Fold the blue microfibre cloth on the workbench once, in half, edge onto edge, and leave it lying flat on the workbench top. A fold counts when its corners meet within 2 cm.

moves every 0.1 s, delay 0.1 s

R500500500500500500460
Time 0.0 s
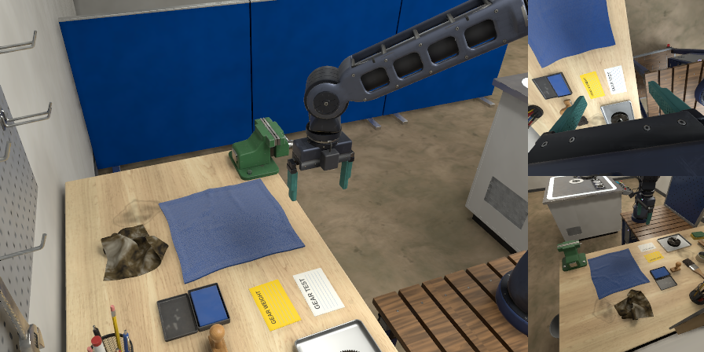C536 R526650444500600500594500534110e639540429

R495502499500498500460
R488504498500496500460
R472510497500491500500
R453518495500485500460
R438525493500479500460
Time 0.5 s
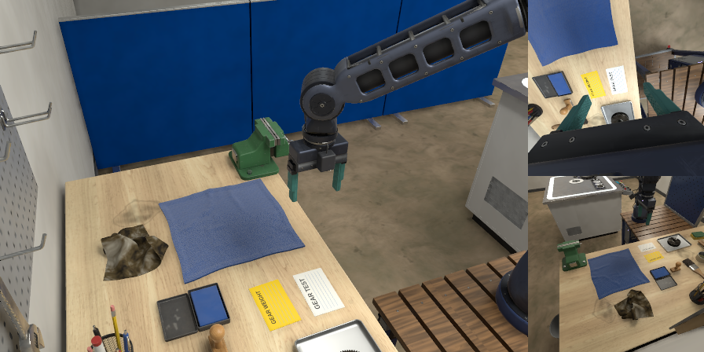C536 R523651444500600500593500537082e636541429

R430529491500476500462
R427531491500475500500
R427533491500475501500
R427535491500475501500
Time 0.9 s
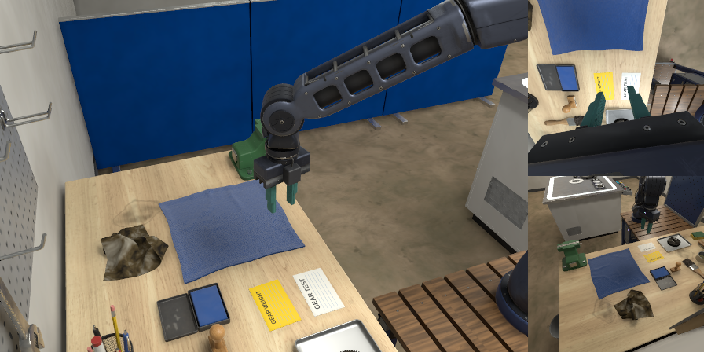C536 R503659442501600500582500558031e615547432

R429536491500474501500
R429538491500474500500
R431540491500474500500
R439538493500477501500
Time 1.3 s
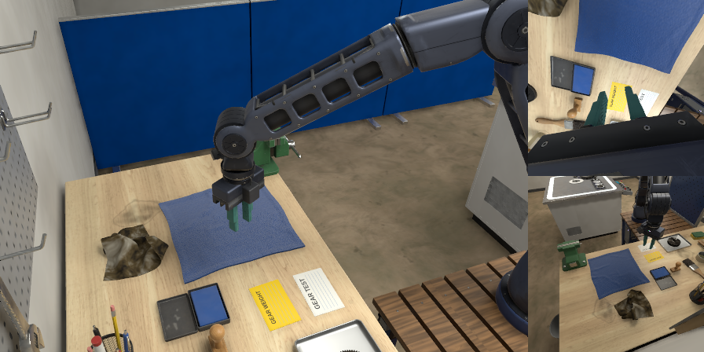C536 R481670439500600500563500578032e594557436

R451533494500482501500
R466524496500487501500
R479515498500492501500
R489508499
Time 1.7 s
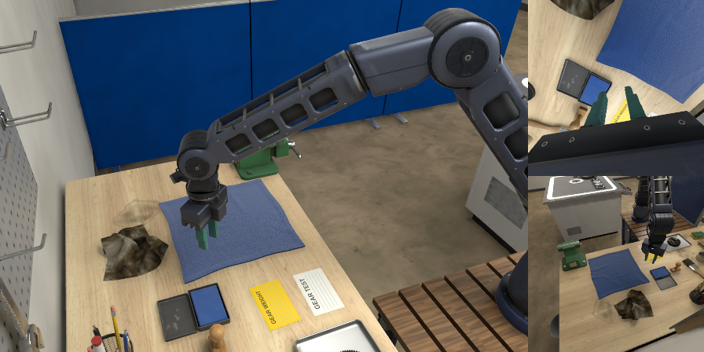C536 R464681437501600500545500589032e577569438

hold
R498501500
hold
hold
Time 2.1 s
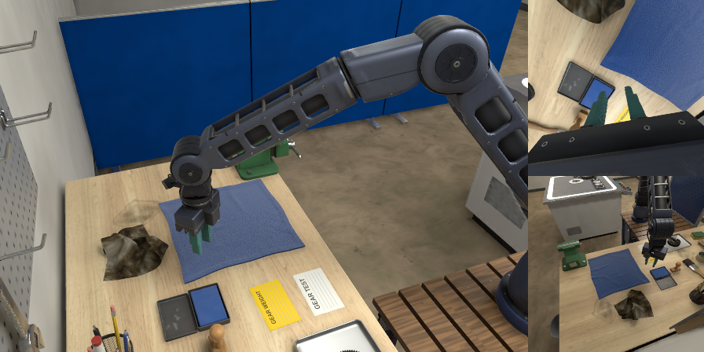C536 R461683437500600500541500591032e575571439

R495505499
R489510498
R481519498
R477526497
R475532497
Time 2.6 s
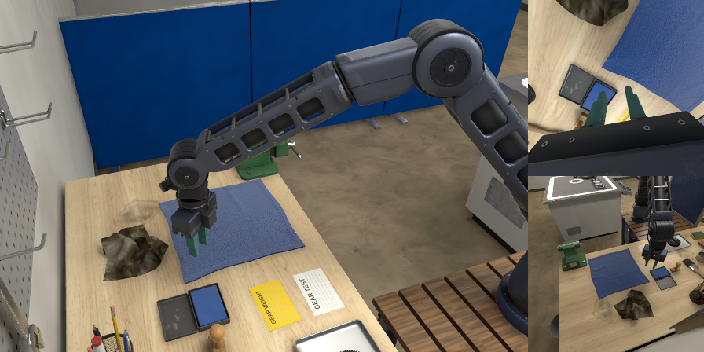C536 R458686436500600500541500591032e572574439

R477535497
R483532498
R489527498
R494518499
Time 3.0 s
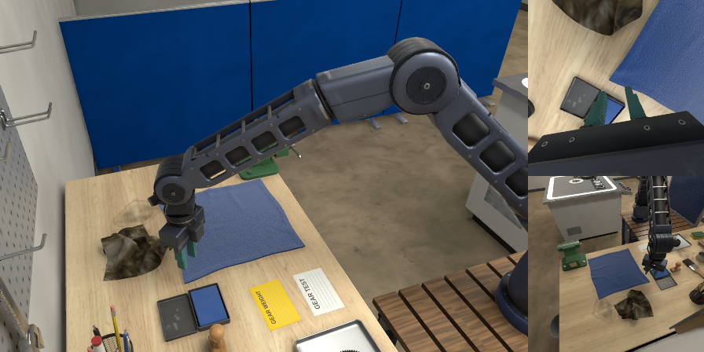C536 R451696436500600500541500591032e564582439

R497510499
R499505500
R500503500
hold
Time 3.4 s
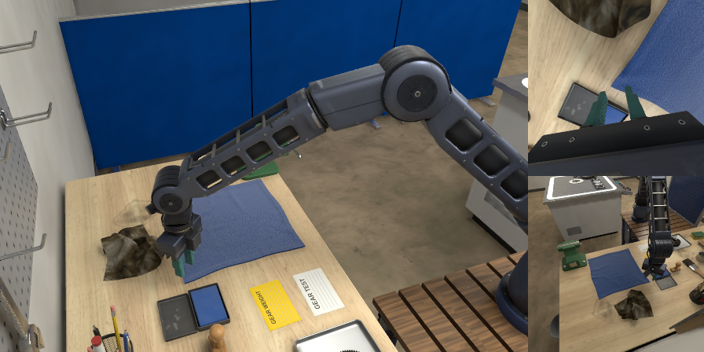C536 R450700435500600500541500591032e561585439

hold
hold
hold
R502505500502499499500
R503512499503499498500
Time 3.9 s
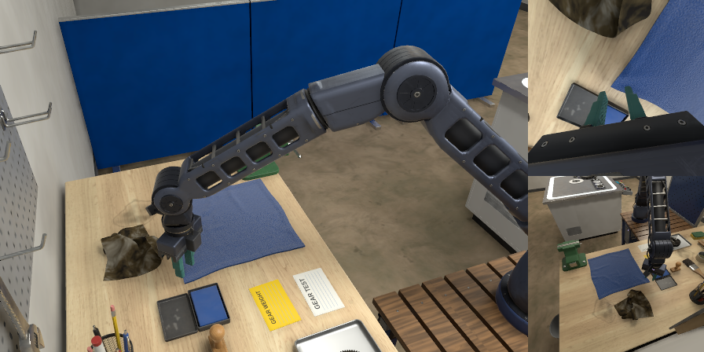C536 R450701435500600500541500591032e561585439

R504519498505498497500
R503522498506498497500
R502519498506499498500
R501513499
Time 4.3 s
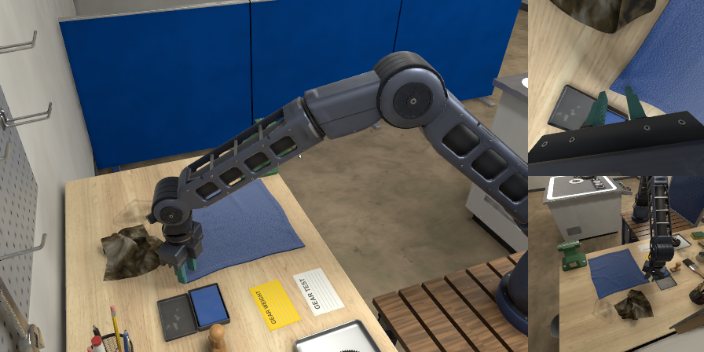C536 R451706435503600505539494592032e559587437

R501507500502500499500
hold
hold
hold
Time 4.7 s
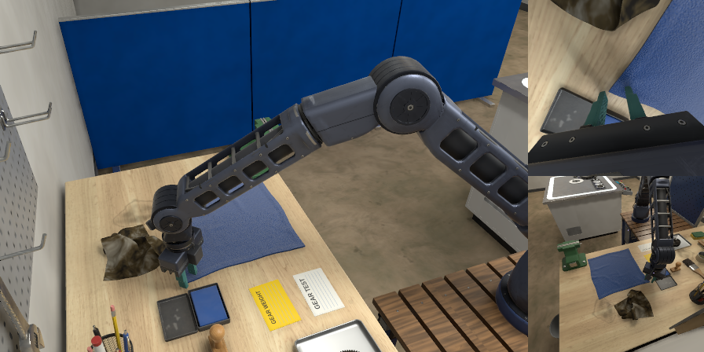C536 R451709435504600508539491592032e558588435

R500502500
R500503500
R500504500
R500502500
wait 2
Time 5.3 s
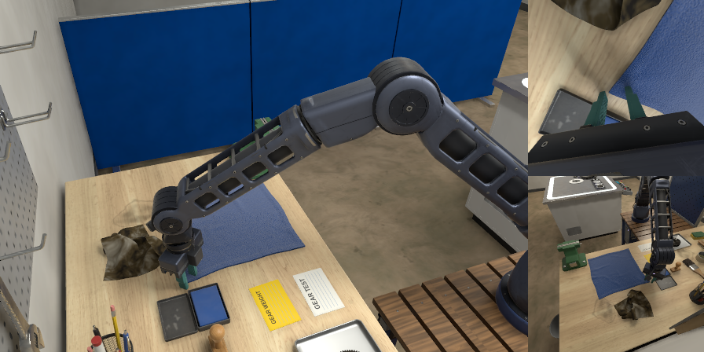C536 R451710435504600508539491592032e557589435

R500502500
R500503500
hold
R500502500
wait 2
R501502501500500500495
R501501502500500500491
R501501503
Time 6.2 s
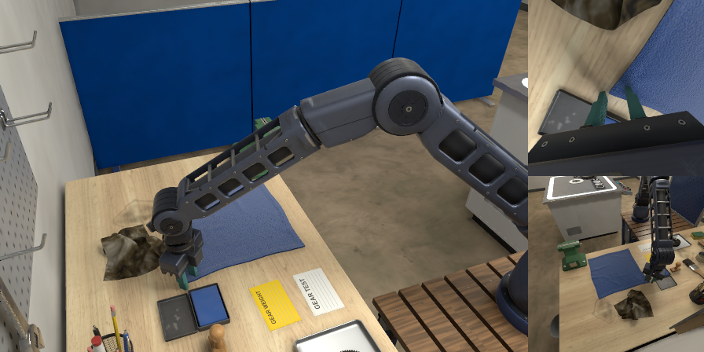C536 R451710435504600508539491592032e557589435

R502501504499500500488
R501500503495500502500
R501500503489500505496
R502499503482500508500
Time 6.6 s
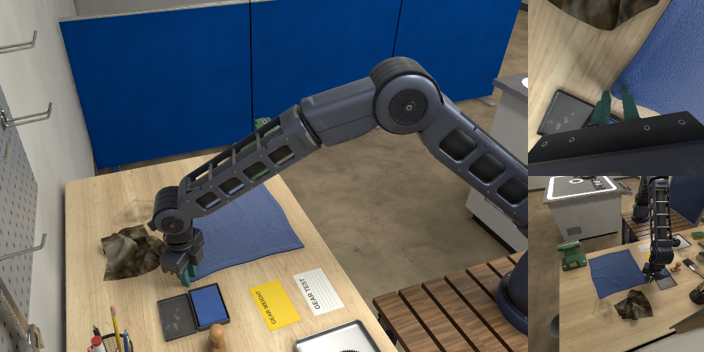C536 R451710436503600507539493592020e558589436

R502499504478500509494
R502499504479500509500
R502499504483500507497
R502500505490500504500
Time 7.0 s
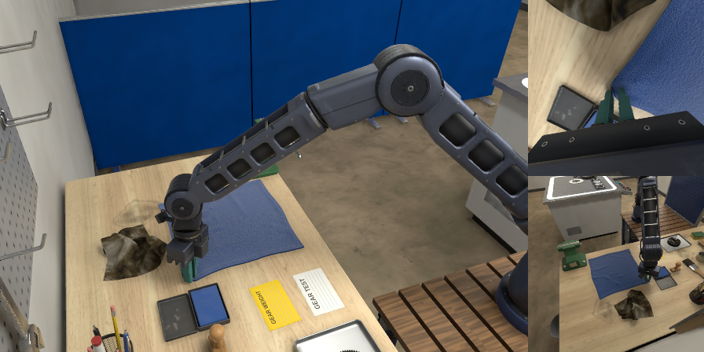C536 R452710437495599488539513591010e562586448

R502501504497500501495
R501502503504500498500
R501502502508500497500e495500479
R500502501507500497500e495500480
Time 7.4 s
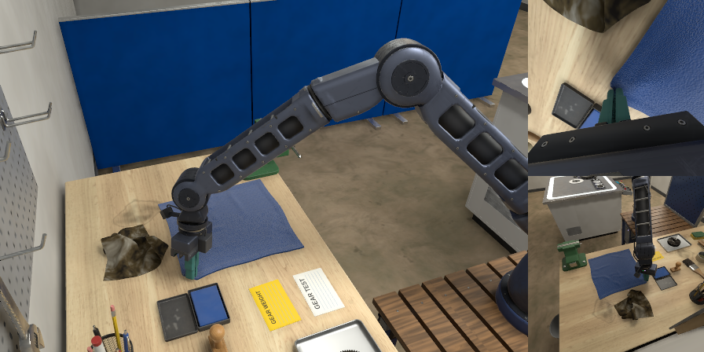C536 R452709438492598481538521590002e563586453

hold
hold
R501502501
hold
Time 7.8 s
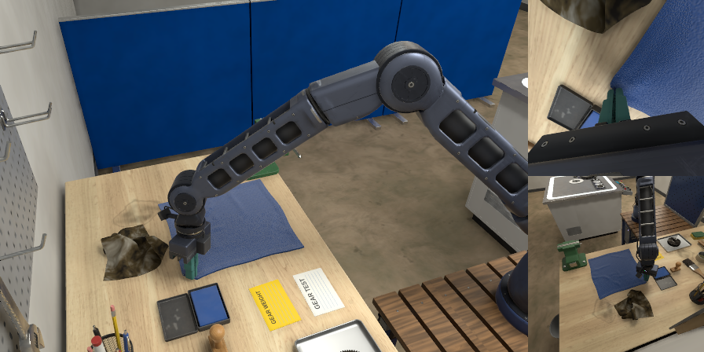C536 R452710438494599487539515591002e562586449

hold
R499500497
R497498494
R496497491
R496496490
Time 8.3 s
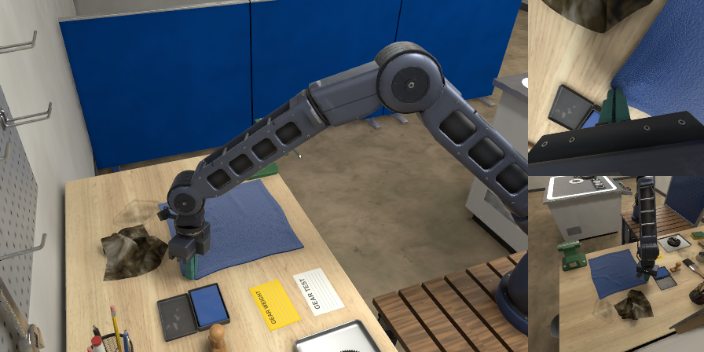C536 R452709437495599487539514591002e562586448

R497492495501498500500
R497487500502494499500
R496476508504487499500
R495466515506481498500
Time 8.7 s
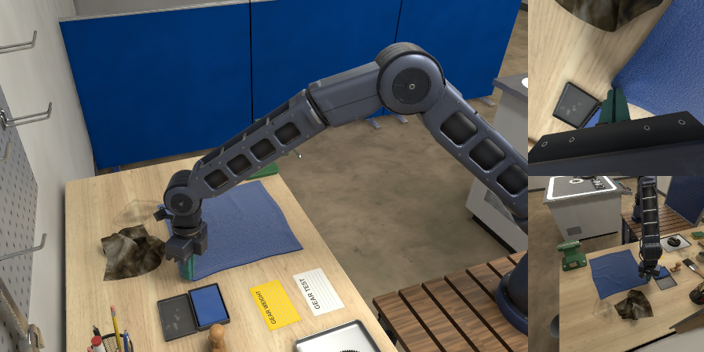C536 R451707436495599488536513592002e562586447

R494459522507477498500
R492457527508475499500
R491460531508475499500
R490462534508474500500
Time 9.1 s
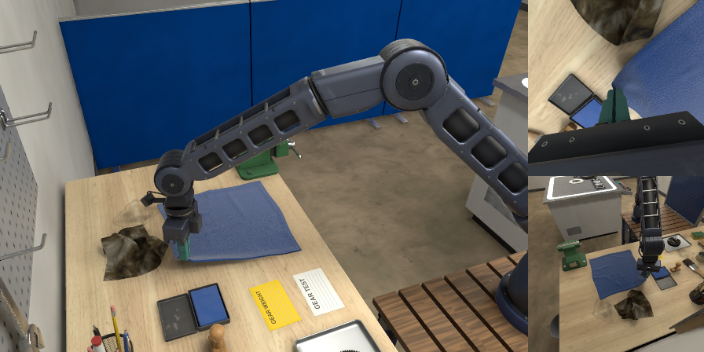C536 R449695442499600494513506599002e563584448

R489466537509474500500
R488470540509474500500
R487475544509474501500
R487480546508474502500
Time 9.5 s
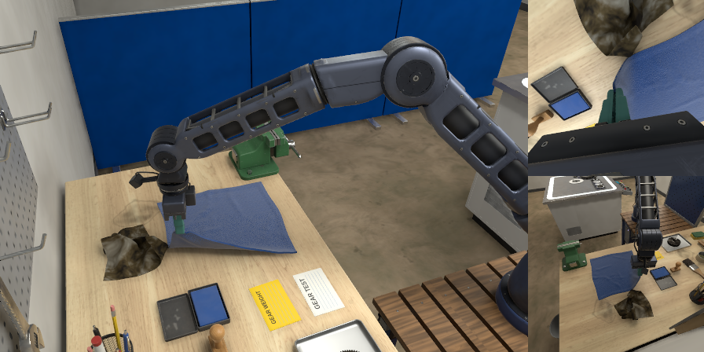C536 R446684454499600503486497599002e564584450

R486485547508474503500
R486490548508474503500
R485496549508474503500
R486503549508474504500
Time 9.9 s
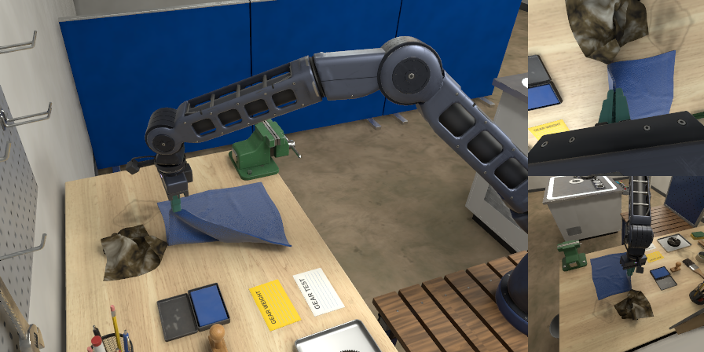C536 R441680468495599511459488590002e564585455

R486510549507474505500
R486516547507474505500
R487523545506474506500
R488528541506474506500
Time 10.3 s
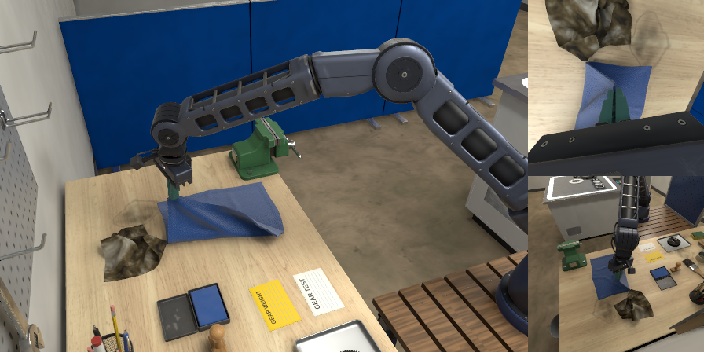C536 R437683483487598516437480575002e564588462

R490533537506474507500
R490537532505475507500
R492537526504477507500
R494533520503480506500
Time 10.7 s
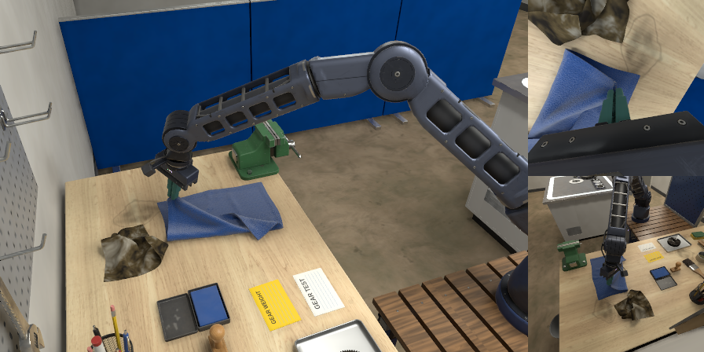C536 R434693495476596516421471553002e565592471

R497525512502486504500
R498516507502491503500
hold
hold
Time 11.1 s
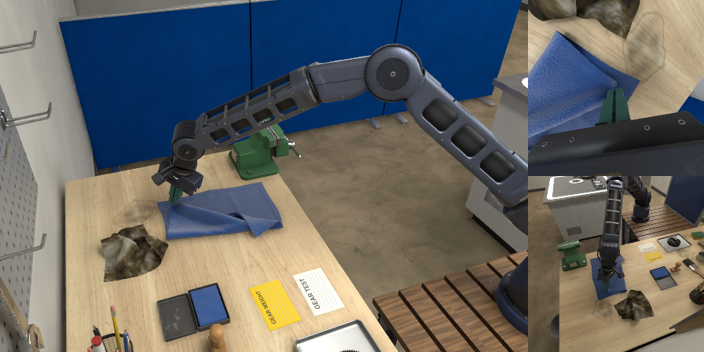C536 R433701499469594514415466540002e565596478

R500501500500499500500
R500500500500499500500
hold
R500500500
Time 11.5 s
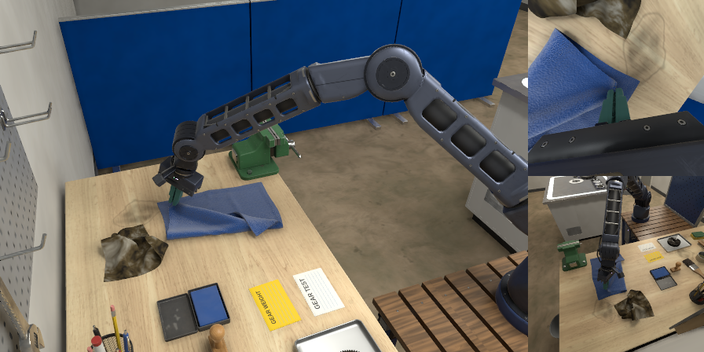C536 R432701499469594514414466539002e565596478

hold
R497501502
R493501505
R487502508
R482504510
R479507511
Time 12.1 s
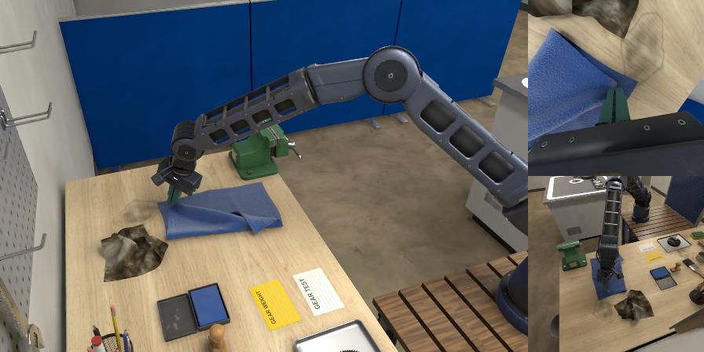C536 R430702501469594514414466539002e563599479

R479509510
R484510507
R490507504500500500518
hold
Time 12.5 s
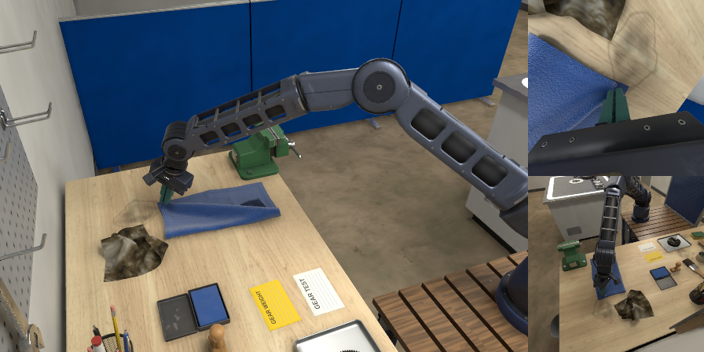C536 R425704503469594514414466539002e559605480

hold
hold
R499500501
R496498503
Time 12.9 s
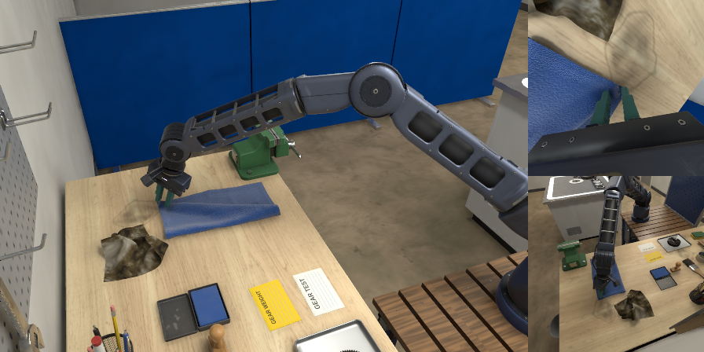C536 R424705504469594514414466539020e558607480

R491497507
R485498510
R481501513
R481506513
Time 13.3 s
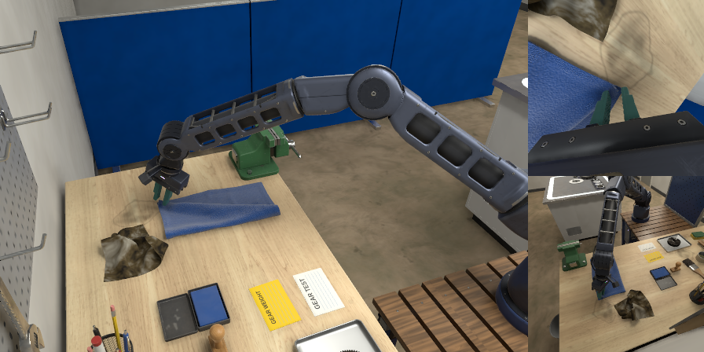C536 R421704506469594514414466539020e556611481

R484509511
R490510507
R495508503
R498505501
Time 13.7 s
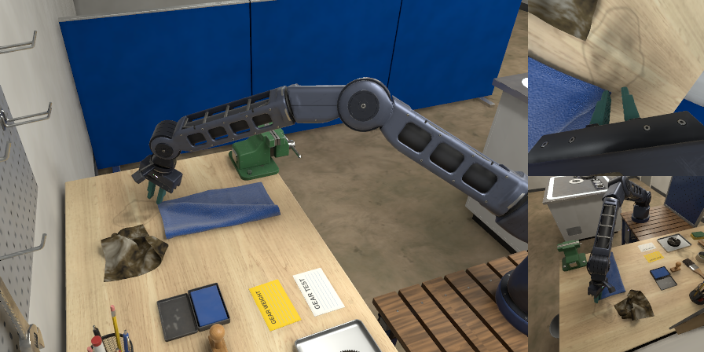C536 R416707509469594514414466539020e553617481

hold
hold
hold
R501493499500502500512
R506483497499504498500
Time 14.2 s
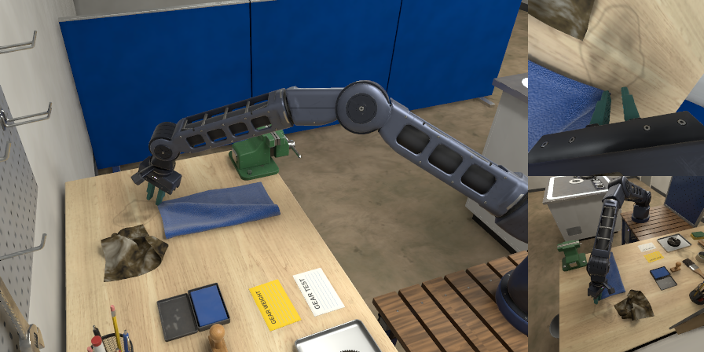C536 R416708509469594514414466539020e553618481

R519469488498508496500
R535459479497512494500
R552458470496515493500
R562463465496517492500
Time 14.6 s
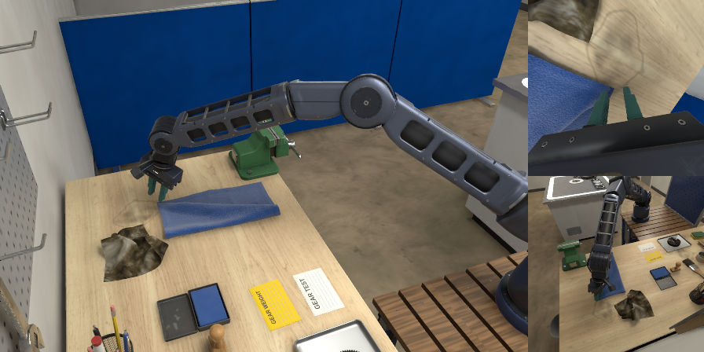C536 R420701507473595514416469545032e555611479

R569472462495518492500
R571480460494518492500
R573486459494518492500
R574491458493518492500
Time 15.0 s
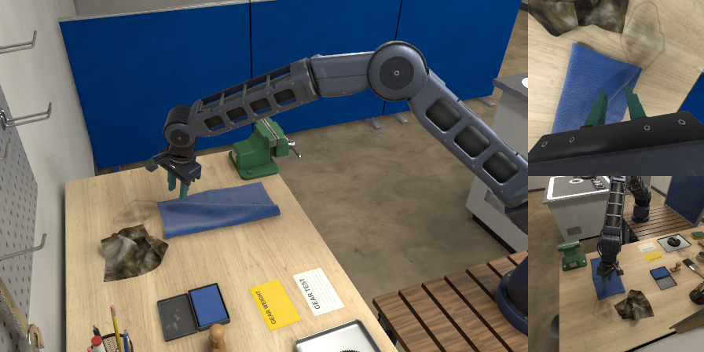C536 R442690494484598513425479563032e570586472

R574495457493517492500
R575499457492517493500
R574505458492517493500
R572510459492517494500
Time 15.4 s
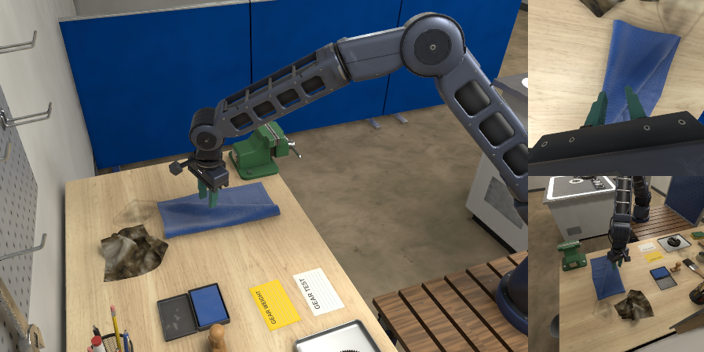C536 R462689482492599509435488575032e579575467

R560516466493515494500
R545519474494512496500
R527517484496508497500
R514513492
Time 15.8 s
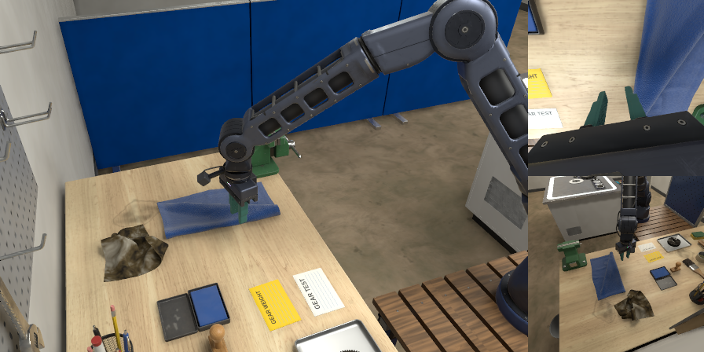C536 R481692471498600502448497586032e588567463

hold
R502504499499501499500
hold
hold
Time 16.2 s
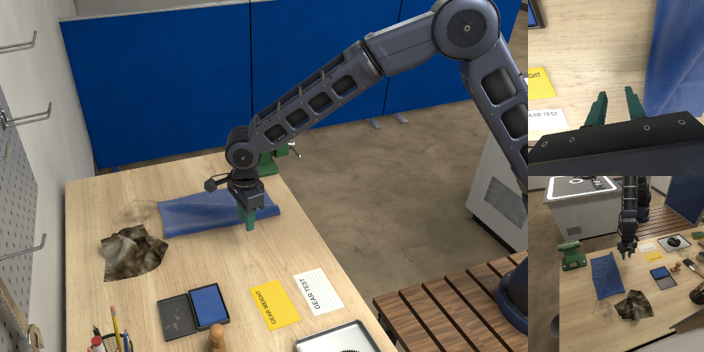C536 R485696469500600500452499588032e589566463

hold
R501498507500504500500
R502495515500509500500
R505492533500520500500
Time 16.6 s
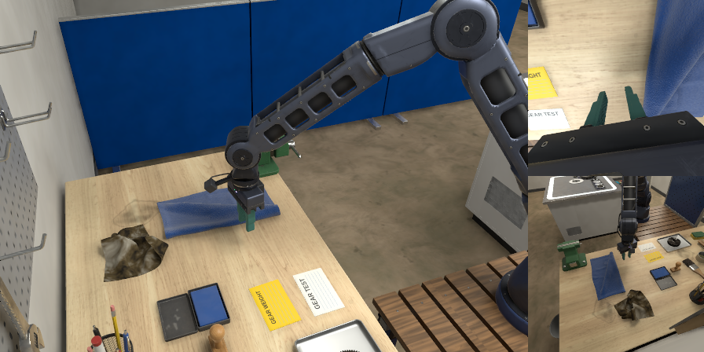C536 R485696469500600500452500588032e589567463

R508490548500529500500
R510493560500536500500
R511498565500539500500
R511505566500540500500
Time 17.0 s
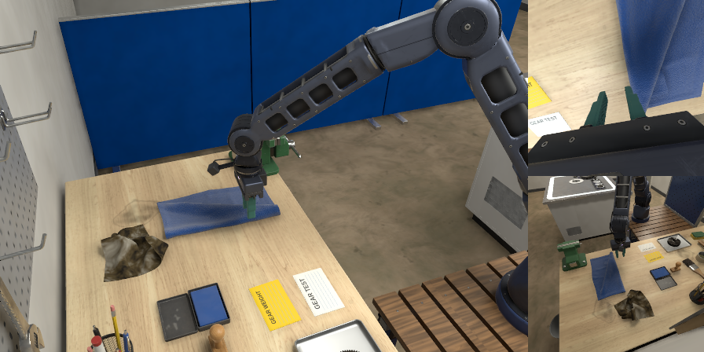C536 R487693481500600500476500597032e591566465

R511511565500539500500
R510513555500534500500
R508514543500527500500
R505510528501518500500
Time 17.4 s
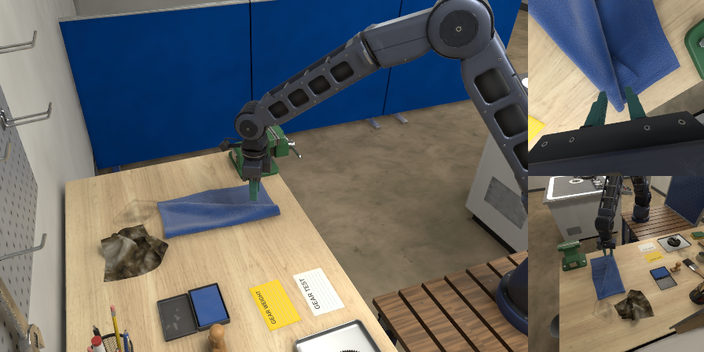C536 R491696501500600500518500598032e590568469

R503506517501511500500
R501503508
hold
hold
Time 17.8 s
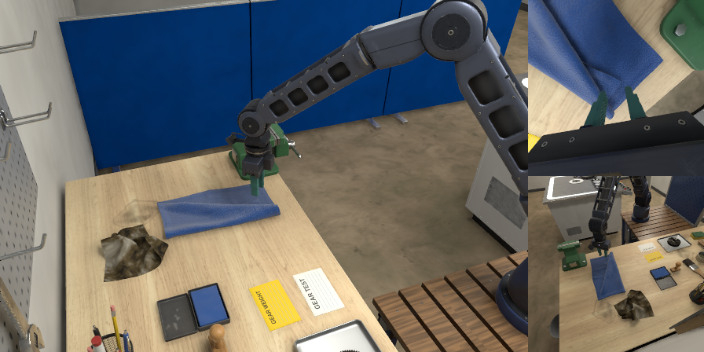C536 R492698509500600500534500594032e589569471

hold
R500508500498500501500
R499516501497500501500
R499526501495500502500
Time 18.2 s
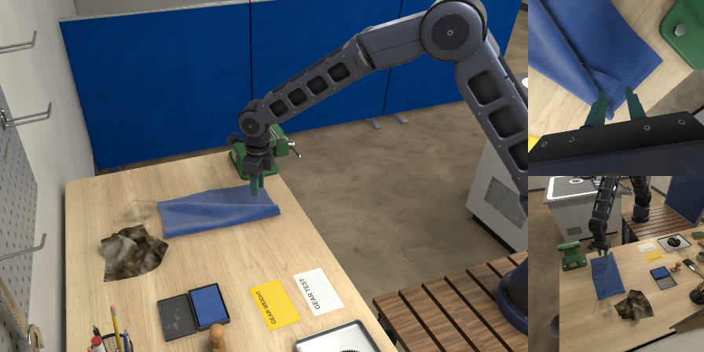C536 R492700509499600499534501594032e588570472

R499529501495500502500
R500525501
R500518501497501501493
R499508499
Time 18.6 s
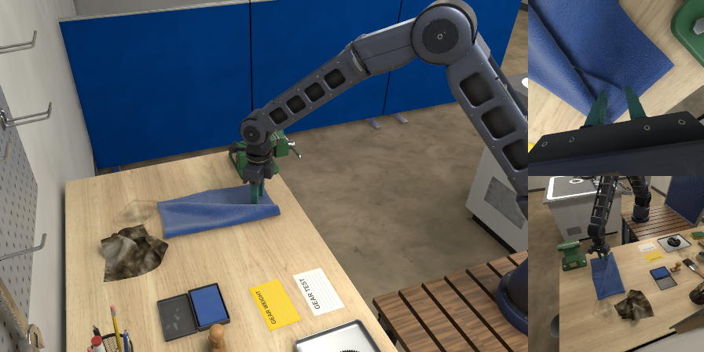C536 R492708509498600495534506594032e587573476

R499503498499500500487
R498500496
R498500495500500500493
R498500495
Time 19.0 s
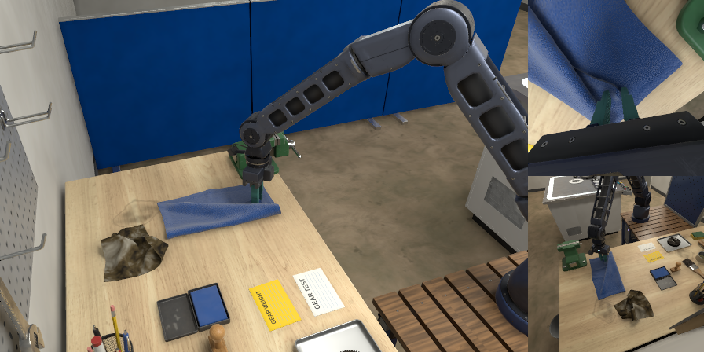C536 R491709508498600494534507594012e586574477

R498500495500500500496
R498499495
R498499495500500500495
R499499495
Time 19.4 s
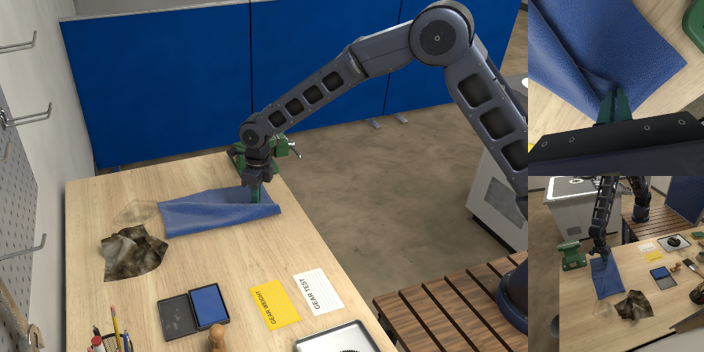C536 R491709507498600494535507594003e586574476

R499500496
hold
hold
hold
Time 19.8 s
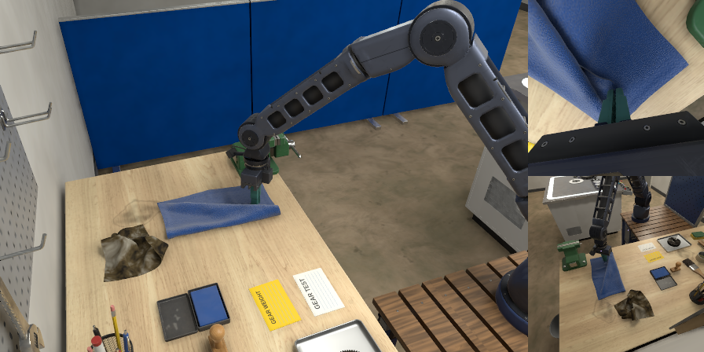C536 R490709506498600494535507594003e585574476

R500496500502500499500
R499491502504501499500
R499483506508502497500
R499477512513503495500
R500476519516504494500
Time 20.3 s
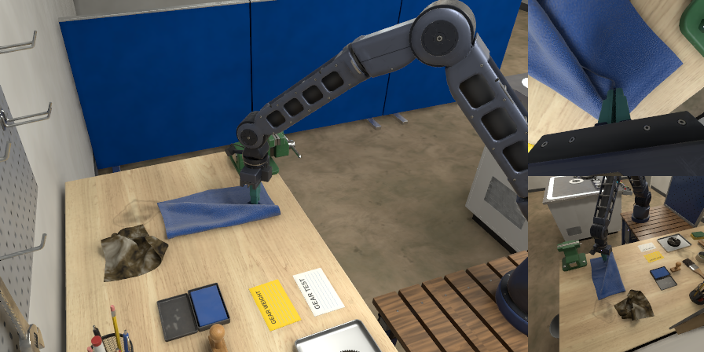C536 R490705507500600500536500593003e585572471

R500478524518505493500
R502485530518505493500
R502491532518505492500
R503496531516504493500
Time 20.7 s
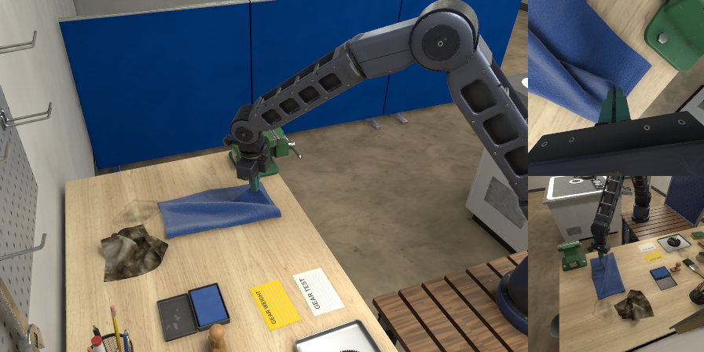C536 R490699515508598518540480589003e581572464

R503500527514503493500
R502501520510502496500
R501501512507502497500
hold
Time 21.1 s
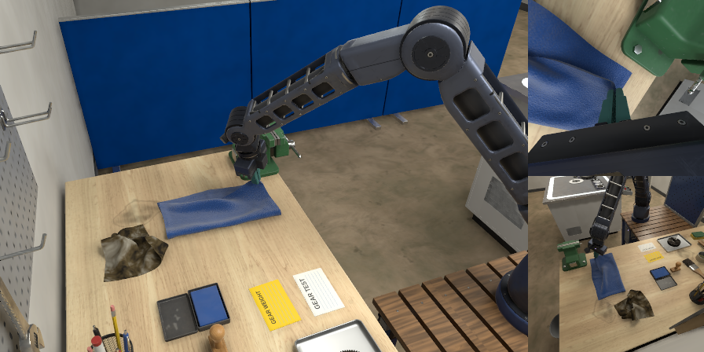C536 R491699522514595529541468585003e578574461

hold
hold
hold
R500498504
R500496507500499500500
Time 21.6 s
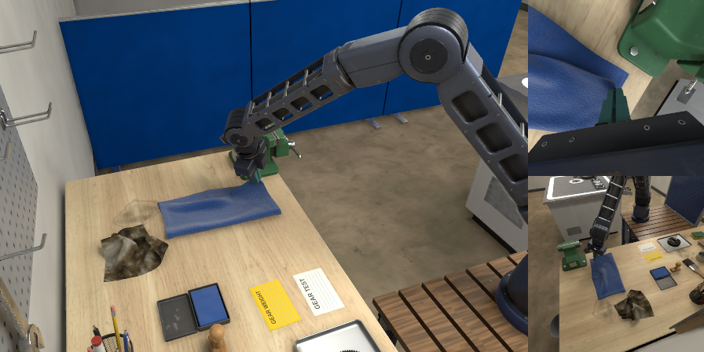C536 R491699523515594531542466584003e576575460

R499493513
R499492516500498500500
R499493515
R499495511
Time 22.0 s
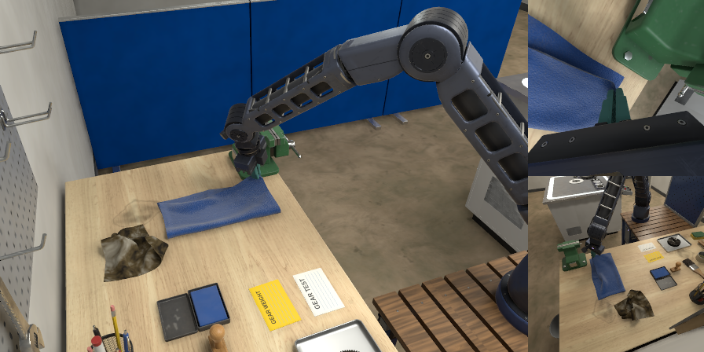C536 R491697527515594531540466585003e577575462

hold
R500499503
hold
hold
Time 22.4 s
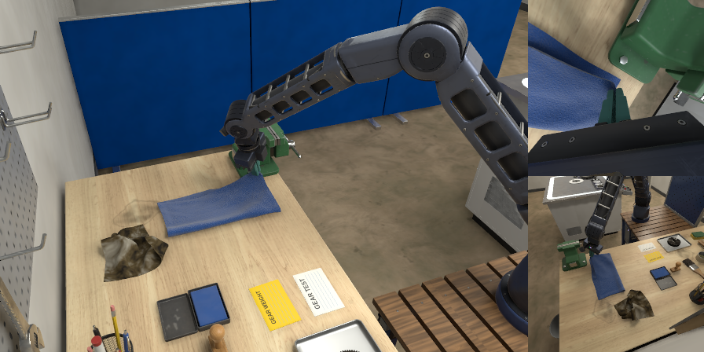C536 R491697529514594531540466585003e577575462

hold
R500505502
R501510503
R502519504
R503525504
R502523503
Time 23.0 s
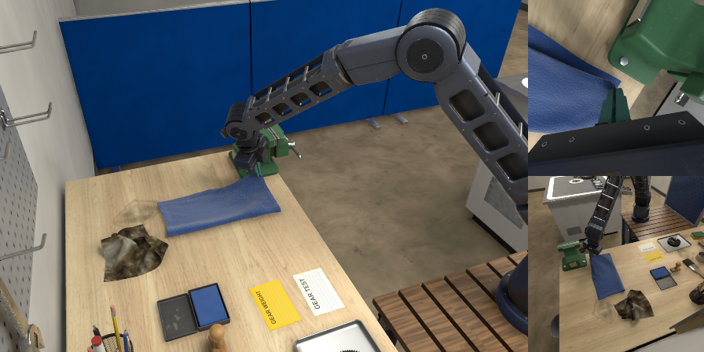C536 R491700530514594531540466585003e576577464

R502517502500500500517
hold
hold
hold
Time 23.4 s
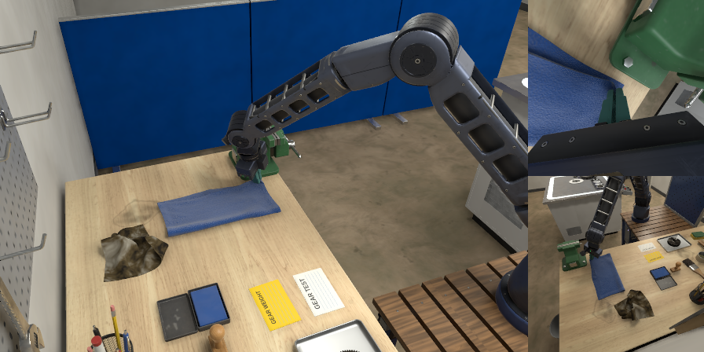C536 R492705530514594531540466585003e574579464

hold
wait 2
R502498504
R504496509
R506497515
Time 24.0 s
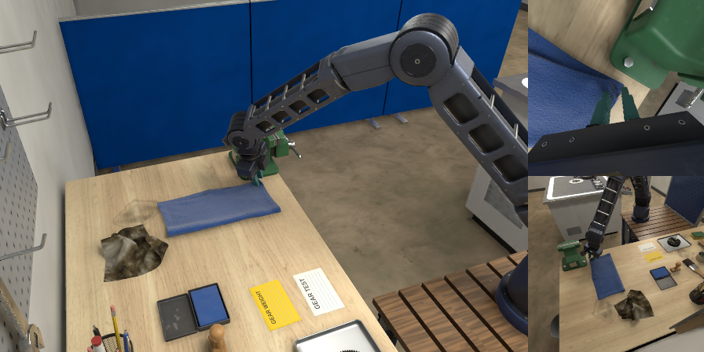C536 R492706530514594531540466585020e574579464

R508500518
R508505517
R507508515
R504509510
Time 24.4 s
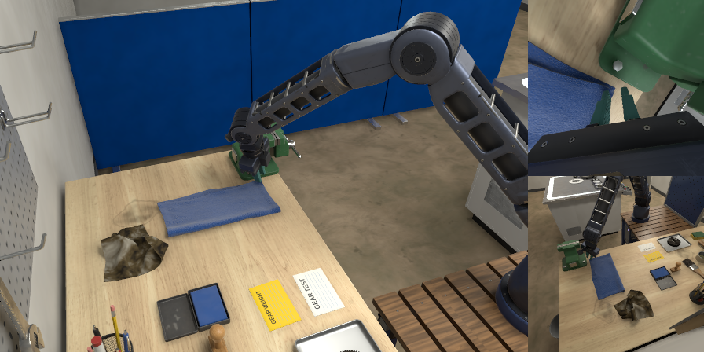C536 R494705535514594531540466585020e575579467

R502507506
hold
hold
hold
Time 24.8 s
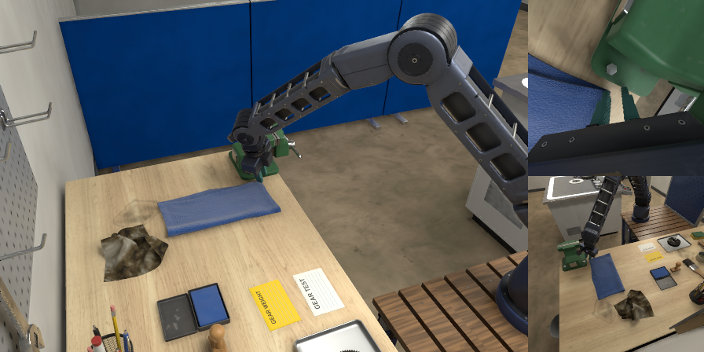C536 R495708538514594531540466585020e575580468

R500493499499503500530
R498482499497507501500
R492462495495515503500
R484444490492521505500
R473435483491526507500
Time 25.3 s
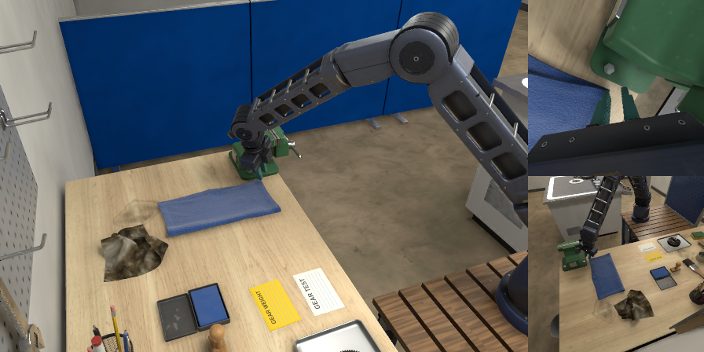C536 R495704538515595528545468583028e576579469

R463435476490529508500
R453442470490530509500
R446449466490530510500
R441457463491529511500
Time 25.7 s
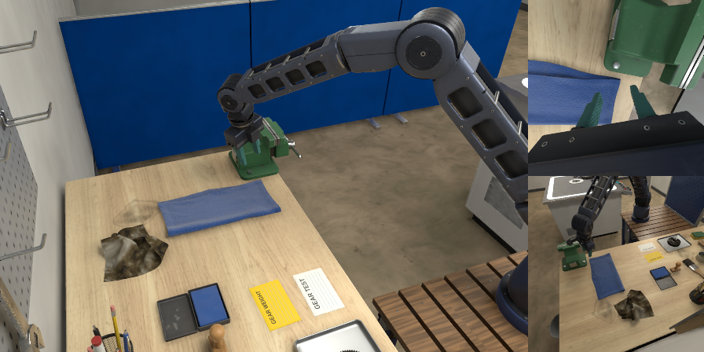C536 R485684531513598514570480569050e578577468

R439464462492528511500
R446472465494524510500
R456480472496520508500
R471488481497513505500
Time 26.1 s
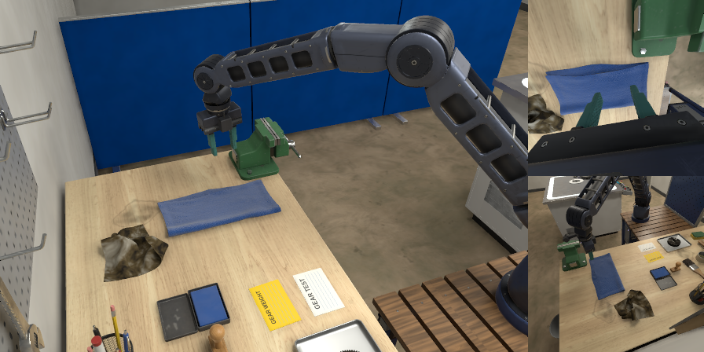C536 R465671519504600502590496543050e572581465

R482494488498508503500
hold
hold
hold
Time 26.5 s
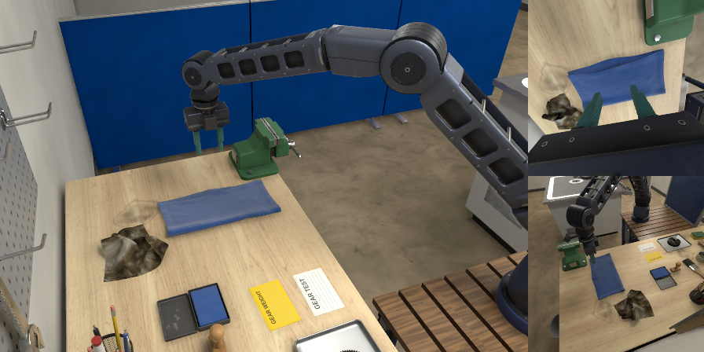C536 R459668515501600500594499534050e570583465

hold
hold
hold
hold
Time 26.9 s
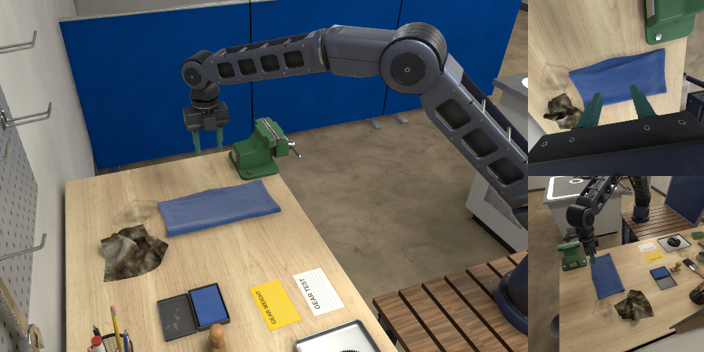C536 R459668515500600500594500534050e570583465

hold
hold
hold
hold
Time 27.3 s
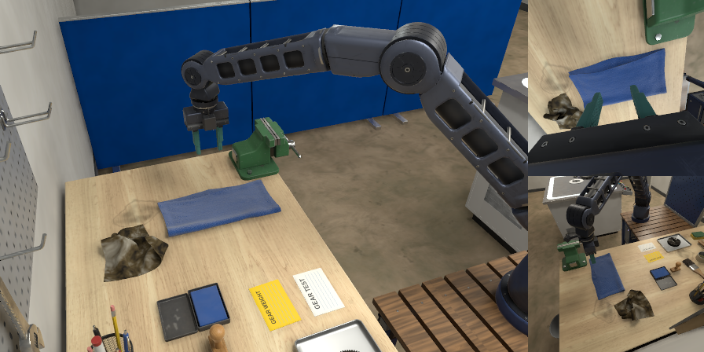C536 R459668515500600500594500534050e570583465

done
